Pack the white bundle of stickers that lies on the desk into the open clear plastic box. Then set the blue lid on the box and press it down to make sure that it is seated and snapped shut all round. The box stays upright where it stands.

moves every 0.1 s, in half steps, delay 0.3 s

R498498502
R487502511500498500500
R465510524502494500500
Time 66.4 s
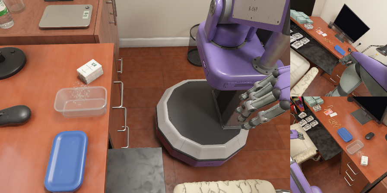C554 R560584298500600500400500494093t515490622i521603619m504605623r487605619l472601598e587547325

R442516542504488498500
R425518555504484498500
R415522555504484500500
R409524548504484500500
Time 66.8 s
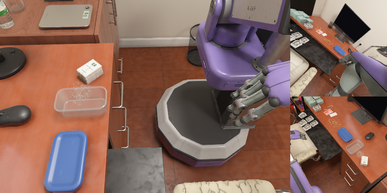C554 R556586301500600501400500491093t515490622i521603619m504605623r487605619l472601598e584548328

R402524534506484500500
R397522520506482500500
R397522516504482500500
R397522520504484500500
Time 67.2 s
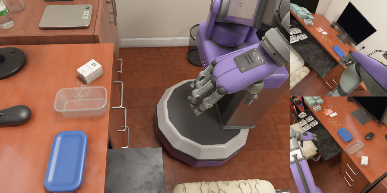C554 R538591312502600504402503479093t515490622i521603619m504605623r487605619l472601598e569552339

R397522526504484500500
R400522532504486500500
R400522540504486502500
R403520546504486502500
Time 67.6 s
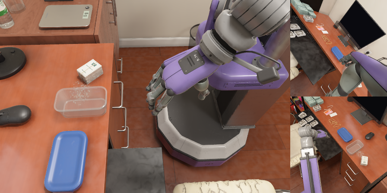C554 R516596316502600509406505467093t515490622i521603619m504605623r487605619l472602598e550556344

R405520552504484500500
R409520556504486500500
R414520559504486500500
R418520563504486502500
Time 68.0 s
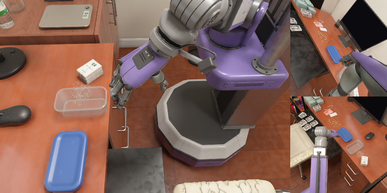C554 R495601324502599512410507457093t515490622i521603619m504605623r487605619l472602598e532559351

R422522571504486502500
R429526577504486500500
R433524580504484500500
R437522584504484500500
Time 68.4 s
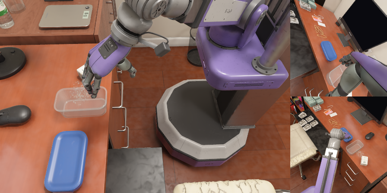C554 R475606339501599516416509446093t515490622i521603619m504605623r487605619l472602598e513564365

R443520588504484500500
R447520589506484500500
R452524591506484500500
R458528591506484500500
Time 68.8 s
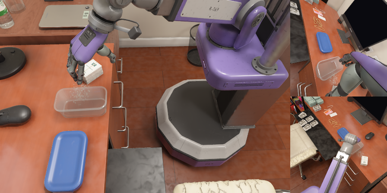C554 R463611354501598518422512438093t515490622i521603619m504605623r487605619l472602598e503567376

R467524580506486500500
R478516561504488500500
R486508537
R495502516502498500500
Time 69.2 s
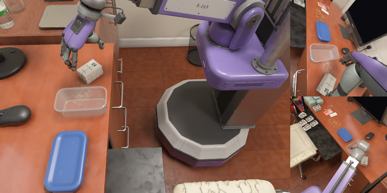C554 R453616373499598522430515430093t515490622i521603619m504605623r487605619l472602598e493571391

R500498504
hold
hold
hold
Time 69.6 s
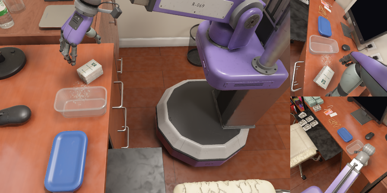C554 R450618380498597523434516427093t515490622i521603619m504605623r487605619l472602598e490572398

hold
hold
R502496504
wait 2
R500504502
R498524502
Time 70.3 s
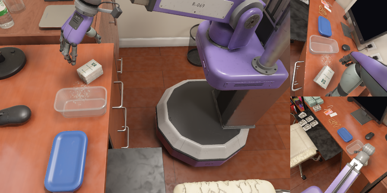C554 R451618380498597523433516427093t515490622i521603619m504605623r487605619l472602598e490572398

R498546502
R498566502
R498578502
R500574502
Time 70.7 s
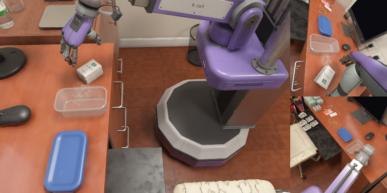C554 R450621380498597523433516427093t515490622i521603619m504605623r487605619l472602598e490574398

R502564502
R502546502
R502532502
R502518502
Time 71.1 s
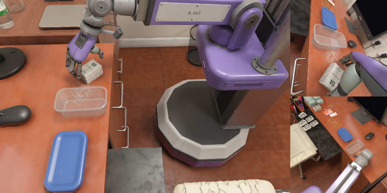C554 R450637380498597524433517427093t515490622i521603619m504605623r487605619l472602598e490586398

hold
hold
hold
Rt500503500i500497501m500497500r500497500l500498501
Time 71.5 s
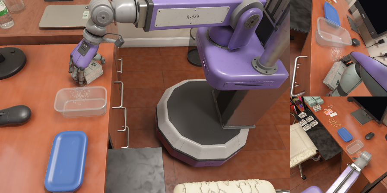C554 R450643380498597523433516427093t515490622i521603619m504605623r487605619l472602598e490593398

Rt500507500i500494502m500493500r500493500l500495503
Rt500510500i500491503m500490500r500490500l500493504
Rt500511500i500490503m500489500r500489500l500494503
Rt500511500i500489502m500489500r500489500l501493503
Rt500501500i499500500m500501500r500496500l501497501
Rt500508500i500497500m500500501r500497500l500496502
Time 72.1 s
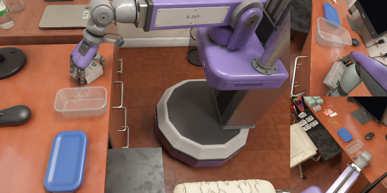C554 R450643380498597523433516427081t515500622i521595622m504596623r488595620l472595602e491593398

Rt501516500i500495501m500499500l500498501
Rt501519500i500491502m500495500
Rr500497500
Rt501519499i499487502m500494500l500497501
Rt501520498
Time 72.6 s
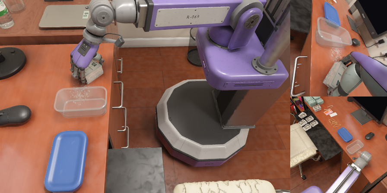C554 R450643380498597523433516427074t515504622i521592622m504593624r488591620l472590604e491593398

Rr500497500
Ri500489501m500496499
hold
R500494502
R502474502500508500500
R502448502500518500500
R498422502500526502500
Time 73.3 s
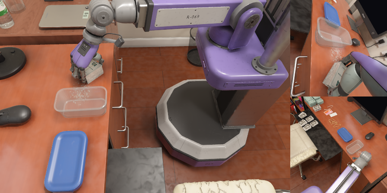C554 R450643380498597524433516427072t515503622i521591622m504590623r487589619l472587605e490593398

R496410498500532502500
R497414486500534500500
R500430466500536500500
R500458438500536500500
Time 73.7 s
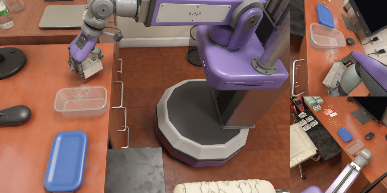C554 R450634380501597524426516435072t515503622i521591622m504590623r487589619l472587605e491585397

R503482412500536500500
R502494400500534500500
R502498400500534500500
R500498408500532500500
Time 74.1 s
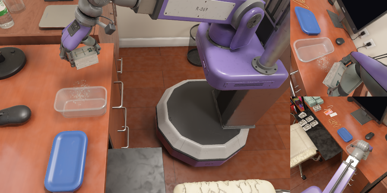C554 R450620373507597522411516457072t515503622i521591622m504590623r487589619l472587605e491573386

R501496422498528500500
R501498444498520500500
R502504466498512500500
R501516484500506500500
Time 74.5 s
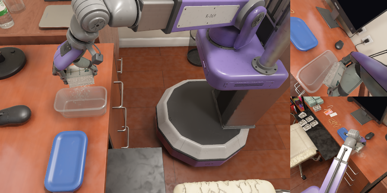C554 R450619352512597521403516480072t515503622i521591622m504590623r487589619l472587605e490572364

R502524494t500521498i499490501m500497500r500497500
R500518500
hold
R500498502
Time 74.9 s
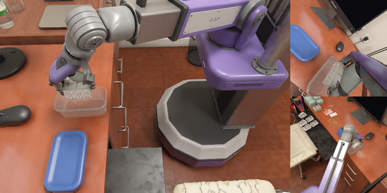C554 R451621342514597519402516491072t515503622i521591622m504590623r487589619l472587605e489573354

hold
hold
R502518502
R502542502
R500556502
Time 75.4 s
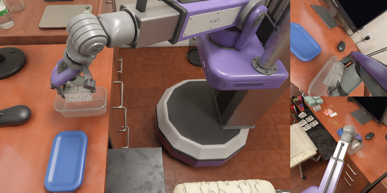C554 R451623342514597519402516491072t515503622i521591622m504590623r487589619l472587605e489576354

R498556500
R500546502
R500536502
R500528502
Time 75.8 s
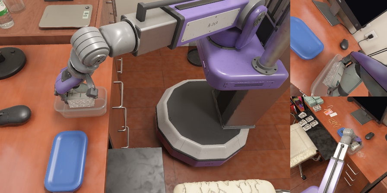C554 R450633342514597519402516491072t515503622i520591622m504590623r487589619l472587605e489582354

R500524502
R502514502
Rt499521498i500491501
hold
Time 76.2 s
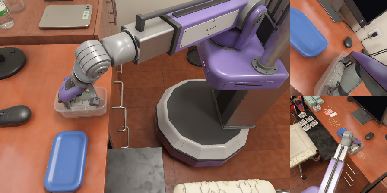C554 R450641342514597519402516491072t515503622i520591622m504590623r487589619l472587605e489590354

hold
R500498502t500510500i500495501m500498500r500498500
Rt501500500i499500500m500499500r500499500
Rt501499500i500501500m500501500r500501500l500501500
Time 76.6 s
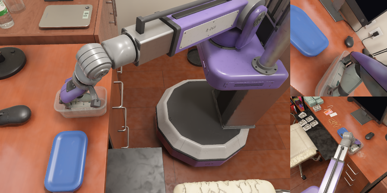C554 R450642342514597519402516491072t514503622i521591622m504590623r487589619l472587605e489591354

hold
Rt500499500i500501500m500502500r500502500l500502499
Ri500501500m500502500r500502500
Rt500495500i500505499m500505500r500505500l500505498
Rt500492499i500508498m500508500r500506500l500507497
Rm500508500r500509500l500508497
Rt500496500r500507500l500507497
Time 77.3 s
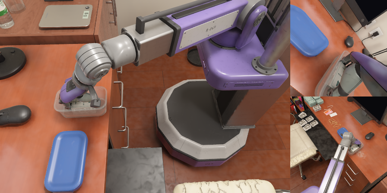C554 R450642342514597519402516491077t515501622i520593622m504592623r487591619l472589604e489591354

Rt500499500i501501500
Rr500502500
R500484502l499502499
R500462500l499502499
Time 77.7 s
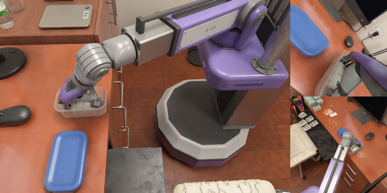C554 R450642342514597519402516491092t515493622i521601620m504600623r487600619l472596601e489591354

R502434502
R502410504498502502500
R500406492494502504500
R498414470490502507500
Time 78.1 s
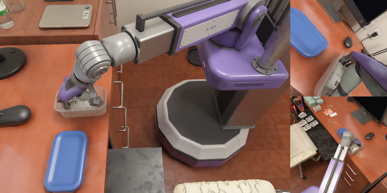C554 R450639342514597519402516491092t515493622i522601620m504601623r487602619l472599600e489589354

R496440440489502509500l500499500
R495474416489502509500
R492496400489502509500
R490502398489502509500l501499501
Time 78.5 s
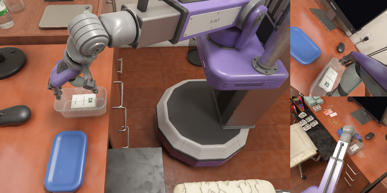C554 R450621339511598515401513492093t515493622i522601620m504601623r487602619l471600599e490574353

R490502400489504509500
R490502404490504507500
R491502416490502507500l500501500
R494502434492500506500
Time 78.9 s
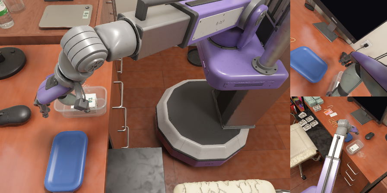C554 R448618319505600507400506493093t515493622i522601620m504601623r487602619l472599600e490572339

R498500460494500504500
R499498484
hold
hold
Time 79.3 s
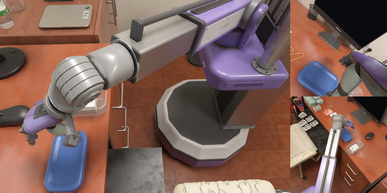C554 R446619301501600501400501494093t515493622i522601620m504601623r487602619l472599600e489574324

hold
hold
Ri500502499m500501500
Rt500492500i500510496m500506498r500502499
Rt500481495i500519490m500517492r500510495l499506497
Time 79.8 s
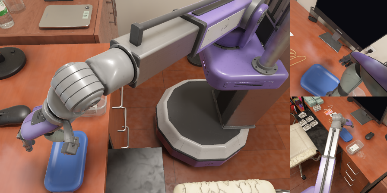C554 R446619299500600500400500494093t515493622i522601620m504601623r487602619l472599600e489574323

Rt500474488i499523485m500524486r501517491l498513491
Rt500478486i500521484m500522485r501523485l497519484
Rt499487488i500512488r500521485l498518483
Rt500492491i500506492m500509492r500514489
Rr500507494
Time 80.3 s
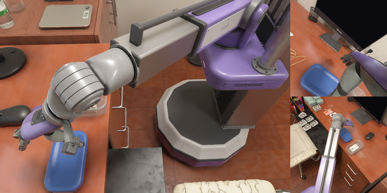C554 R446619299500600500400500494093t515477618i521618612m504616616r487611615l471604597e489574323

Rt501499498l499504495
R502510502t500502501i500493506m500494505r500495504l501496505
R502532500t500507504i500490509m500490509r500491508l502493509
R502558500t500509507i500488510m500488510r500488510l503490511
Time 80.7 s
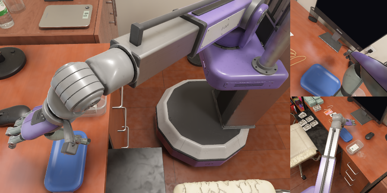C554 R446619299500600500400500494093t514463606i521630599m504631604r488631600l469622580e489574323

R504580502t500510509i500489509m500488509r500489509l502494506
R506582504t500512508i500496504m500495504r500495504l501496504
R506570504t500507504i500496503m500495503r500496503l500497503
R504554502t500503501i500497502m500497502r500497502
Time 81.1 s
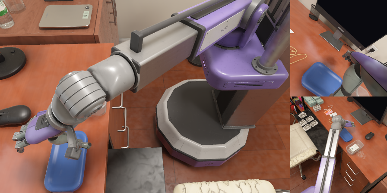C554 R446628299500600500400500494093t515470610i521620608m504622612r488622608l471615588e490584323

R502542502
R500526502t500500499
Rt500501500
Ri500498501
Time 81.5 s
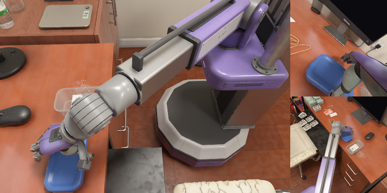C554 R447641299500600500400500494093t515478616i521615612m504616616r488617612l471611591e490593323

Rt501506503i500496502m500498501
Rt500501500i501500500m500501500
Rt500501500i500499501m500499501r500499501l500498501
Rt500503501i500497502m500496502r500496503l500495504
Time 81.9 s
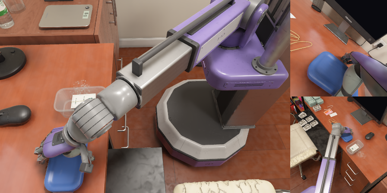C554 R447645299500600500400500494093t515479616i521613613m504614617r488615613l471611592e490596323

Rt500507504i500492505m500492505r500492505l500492506
Rt500510505i500490505m500490505r500490505l500491506
Rt500509503i500489504m500489503r500489503
Rt500507502i500495502m500494501r500490502l500496502
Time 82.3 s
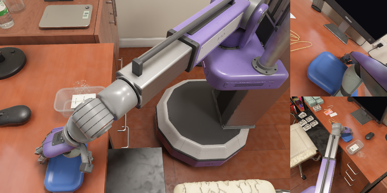C554 R447645299500600500400500494093t515484619i521608617m504610620r488612616l471606595e490596323

Rt500493497i500502499m500496500l500499501
Rt500496498m501500500l500498501
Rt500507501i500497501m500498501r499500500l500497502
Rt500519504i500492503m500495501r500499500
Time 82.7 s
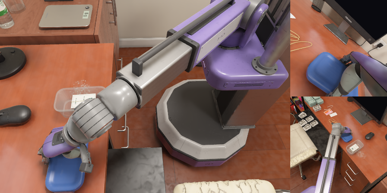C554 R447645299500600500400500494093t515490621i521602620m504601623r488601619l472599599e490596323

Rt501523504i500489503m500493501r500498500
Rr500496501
Rt501523503i499487503m500490500r500496501l500497501
Rr500496501
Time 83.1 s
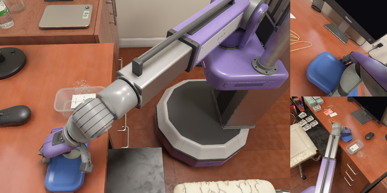C554 R447645299500600500400500494093t515491622i521602620m504599623r488600619l472597601e490596323

Rt500523503
Ri500489503m500492500
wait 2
R500496502
R500486502e502488498
R500470502e502472498
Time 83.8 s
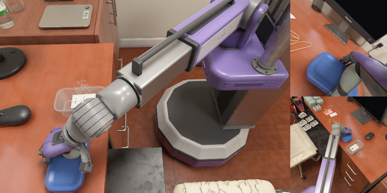C554 R447645299500600500400500494093t515490622i521600620m504598623r487598620l472594602e490596323

R502454502e502458498
R502444502e502450498
R500450500e500454498
R500458502e500460498
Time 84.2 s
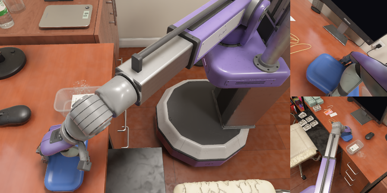C554 R446639299500600500400500494093t515490622i521599620m504598623r487598620l472594602e490590323

R500458502e500460498
R502454502e502456500
R502454502e500456498
R500452502e500454500
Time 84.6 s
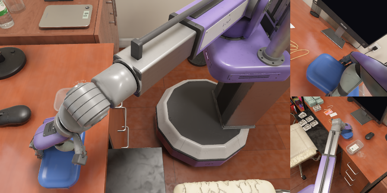C554 R446631299500600500400500494093t515490622i521599620m504598623r487598620l472594602e490583323

R500456502e498458500
R500468502e500470498
hold
Rt499523502i500492502
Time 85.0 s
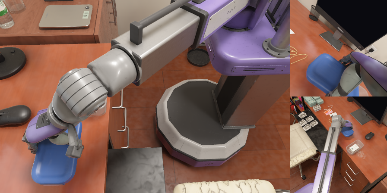C554 R446621299500600500400500494093t515490622i521599620m504598623r487598620l472594602e490574323

hold
hold
hold
R505496514498488502500
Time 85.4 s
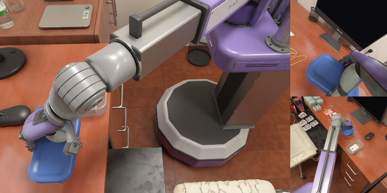C554 R446619299500600500400500494093t515490622i521599620m504598623r487598620l472594602e490570323

R506496526498474504500
R506496536500466504500
R506496538500462504500
R504498540498462504500
R504498540498462506500
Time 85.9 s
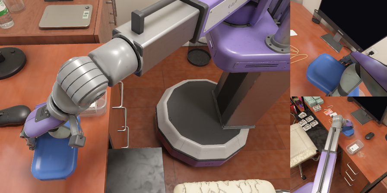C554 R447619301499600500401499486093t515490622i521599620m504598623r487598620l472594602e491570328

R506498540498462506500
R506498540498462504500
R506498540498462504500
R506496540498462504500
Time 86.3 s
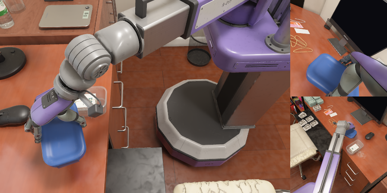C554 R448619309495600499409495458093t515490622i521599620m504598623r487598620l472594602e492571342

R506498540498462504500
R504498540498462504500
R504498540500462504500
R507498542500462504500
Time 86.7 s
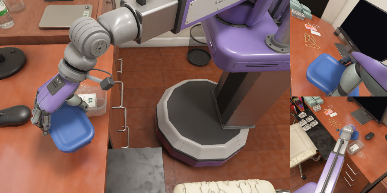C554 R449618318492600496427491432093t515490622i521599620m504598623r487598620l472594602e490572358

R505500542498460504500
R504500540498460504500
R502498540500462504500
R502498540500462504500
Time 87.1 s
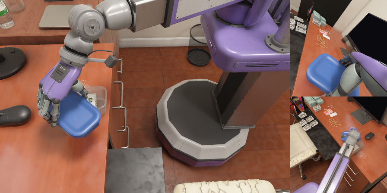C554 R450618326490599493449489415093t515490622i521599620m504598623r487598620l472594602e486573370

R504498540500462504500t499522503i499492502m501492501r500497501
R504498540500462504500
R504498538498462504500
R504498538498464504500
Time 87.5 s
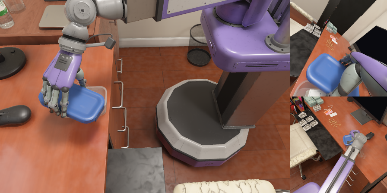C554 R450618333489599490472487405093t515490622i521599620m504598623r487598620l472594602e482573377

R502498530500470504500
R501500522500478502500
R501500514
R503498510
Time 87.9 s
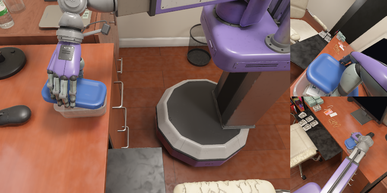C554 R451618340489598486500485401093t514490622i521599620m504598624r487598620l472594602e476574385

R502498506502500498500
hold
hold
hold
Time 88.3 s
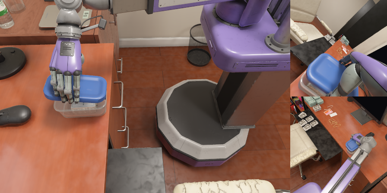C554 R451619343489598484510485402093t514490622i521599620m504598624r487598620l472594602e474574387

R501520510496498496500
R499542518492494493500
R499544516494496492500
R500532506
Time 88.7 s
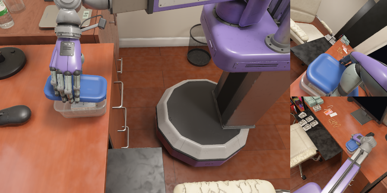C554 R451619343490598485510486401093t514490622i521599620m504598624r487598620l472594602e473574387

R500522502
R500514502
R498506500
R496500496
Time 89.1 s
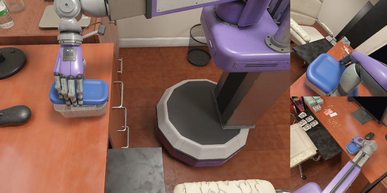C554 R451627346495598481512482402093t514490622i521599620m504598624r487598620l472594602e471582390

R496498494
R496498494
R494502496502500494500t500521502i500493502m500491500
R494506496503500490500
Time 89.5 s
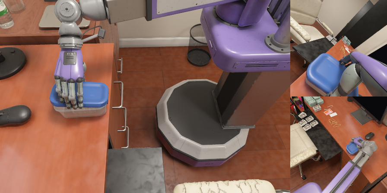C554 R450629345495598481511482402093t514490622i521599620m504598624r487598620l472594602e470584389

R496508496507498488500
R498510496509498489500
R498508496511500491500
R500506498514500495500
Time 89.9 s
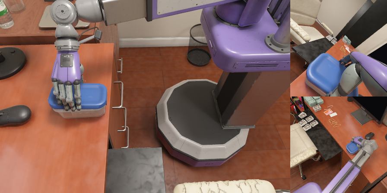C554 R449630344498598483511483402093t515490622i521599620m504597624r487598620l472594602e467584387

R500504498512500499500
R502504500510500499500
R502504500506500500500
R502506500
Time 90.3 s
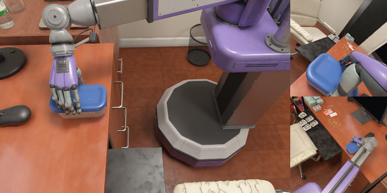C554 R449633343505600493511492401093t515490622i521599620m504597623r487598620l472594602e463584382

R500506502
R500508502
hold
hold
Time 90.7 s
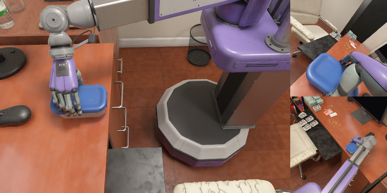C554 R449634343505600496511496401093t515490622i521599620m504597623r487598620l472594602e463584381

Rt500516502i500495501m500494500r500498500l501499501
Rt500505501i500498500m500498500r500499500l500500501
Rt500499500i500501500m500501500r500501500
Rl499503498
Rt500499499m500501500
Rt500499499i500501500r500501500
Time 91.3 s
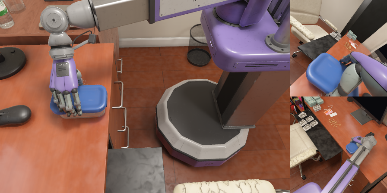C554 R449634343505600496511496401093t515490622i521600620m504598623r487598620l472593603e463584381

Rt500497497i500502499m500503500r500500501l500503498
Rt499494496i500510495m500509498r500509497l500508495
Rt498492496i500510494m500512496r500511496l501508495
Rt499495498i500507496m500510496r500511496l500510493
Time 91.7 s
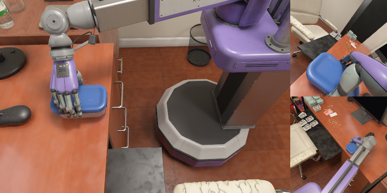C554 R449635343505600496511496401093t515487620i521602620m504599623r487600620l471596601e463585381

Rt501499499i500501498r500506497l500507495
Rt501502501l500504497
R502494502t501503502
R504478504502502504500l500499501
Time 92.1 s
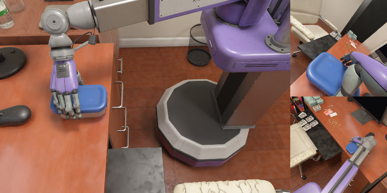C554 R449635343505600496511496401093t514480617i521611615m504610620r487610617l472605596e463585381

R508462507504502506500
R510456507504502506500
R508460505504502506500
R504476504
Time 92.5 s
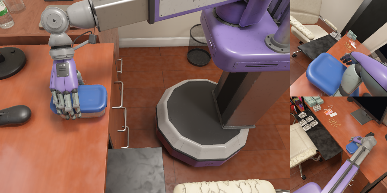C554 R449633343504600497510496401093t515482618i521610615m504612619r487612615l472609593e464583381

hold
hold
Rt500502500m500499501l500494504
Rt500505502i500497502m500495503r500496503l500491506
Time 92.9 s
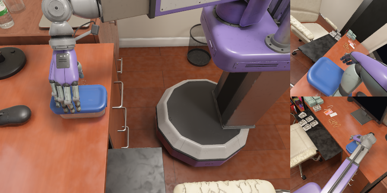C554 R450626344500600500509500400093t515483619i521610615m504612619r487612615l472608594e467576381

Rt500508503i500493504m500492504r500493504l500490506
R502498502t500510503i500491505m500489503r500490504l500491505
Rt500508502i500490504m500489501r500489502
Ri500491503m500489500r500490501
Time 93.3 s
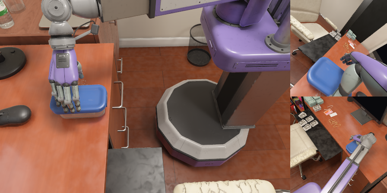C554 R450626344501600500509500400093t515486619i521609615m504609621r487611617l472601598e467576381

Rt500504500i500492502m500490500r500490500l501497501
Rt500504500i500496501m500495500r500496500l501496502
Rt500507500i500498501m500495500r500496500
Rt500505500r500496500l500499501
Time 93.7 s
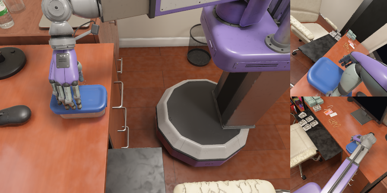C554 R450626344501600500509500400087t515495622i521598621m504596623r487598620l472594602e467576381

Rt500504500i500496501m500498500l500499500
Rt500504500i500497501
Rt500504500i500496501
Ri500499500m500499500
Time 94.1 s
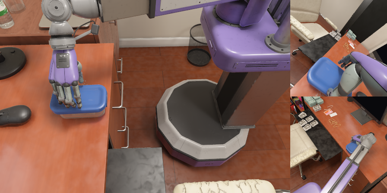C554 R450626344501600500509500400076t515501622i521595622m504590623r487592620l472591604e467576381

Rt500507500i500497500m500498500
Rt500499500i500499500m500500501l499504499
Rt500499500m500501500l500498501
R500506502m500501500
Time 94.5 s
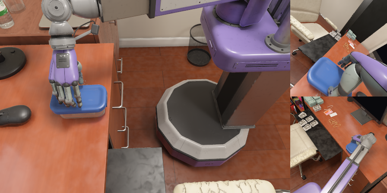C554 R450626344501600500509500400070t515505622i521591622m504589623r487590620l473590603e467576381

R500514502l500498501
R500518502
R500518502
R500518504
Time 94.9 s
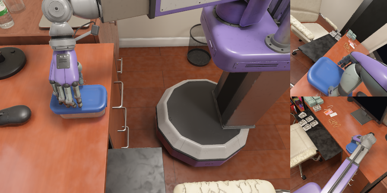C554 R450627344501600500509500400069t515505622i521590622m504590623r487590620l472589604e467577381

R500518504
R500520504
hold
hold
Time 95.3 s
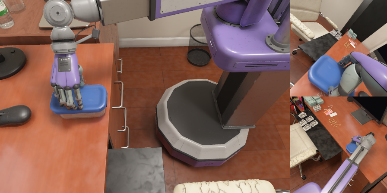C554 R450629344500600500509500400069t515506622i521590622m504590623r487590620l472590604e467579381

R500494500t501496501i500503500m500502501r500503500l500503499
R500470500t501491501i500506499m500506501r500506500l500505498
R502450500498502500500t500488500i500509498m500510500r500508500l500508497
R506442498498504500500t500489500i500509498m500511500r500508500l500508496
R510444493500512500500t500490499i500510497m500511499r500512499l500508496
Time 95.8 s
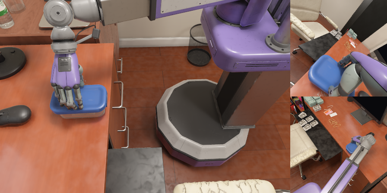C554 R450628344500600501509501400072t515504622i521591622m504592623r487591620l472591603e467577380

R511442489500522500500t500491498i500509496m500509498r500511497l500504497
R513436483500530500500l500504498
R515436477498532500500i500503498l500504497
R513446481498528500500t500499499i500501499
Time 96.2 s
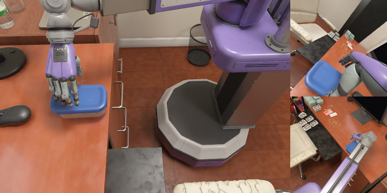C554 R451619343500600500505500400093t515492622i521601620m504603623r487601620l472600599e469570380

R509462489500520500500r500501500
R506480496500510500500
hold
hold
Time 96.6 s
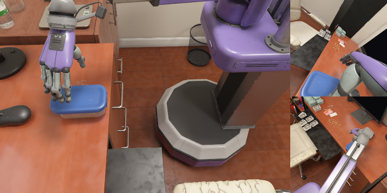C554 R453606339500600500483500401093t515486620i521607617m504609621r487609617l472605596e477560377

hold
hold
hold
hold
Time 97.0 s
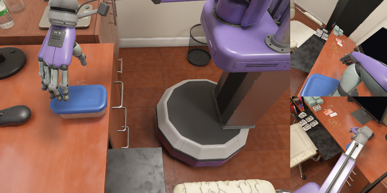C554 R454604338501600500479500402093t515486620i521607617m504609621r487610617l472605596e478558377

hold
hold
hold
hold
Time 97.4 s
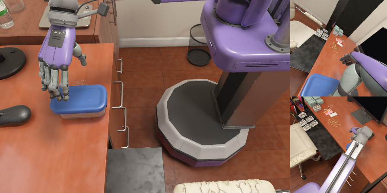C554 R454604338500600500479500402093t515486620i521607617m504609621r487610617l472605596e478558377

hold
hold
hold
hold
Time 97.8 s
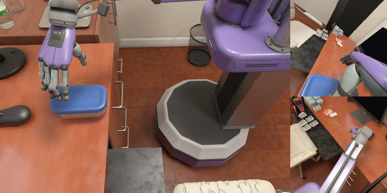C554 R454604338500600500479500402093t515486620i521607617m504609621r487610617l472605596e478558377

done
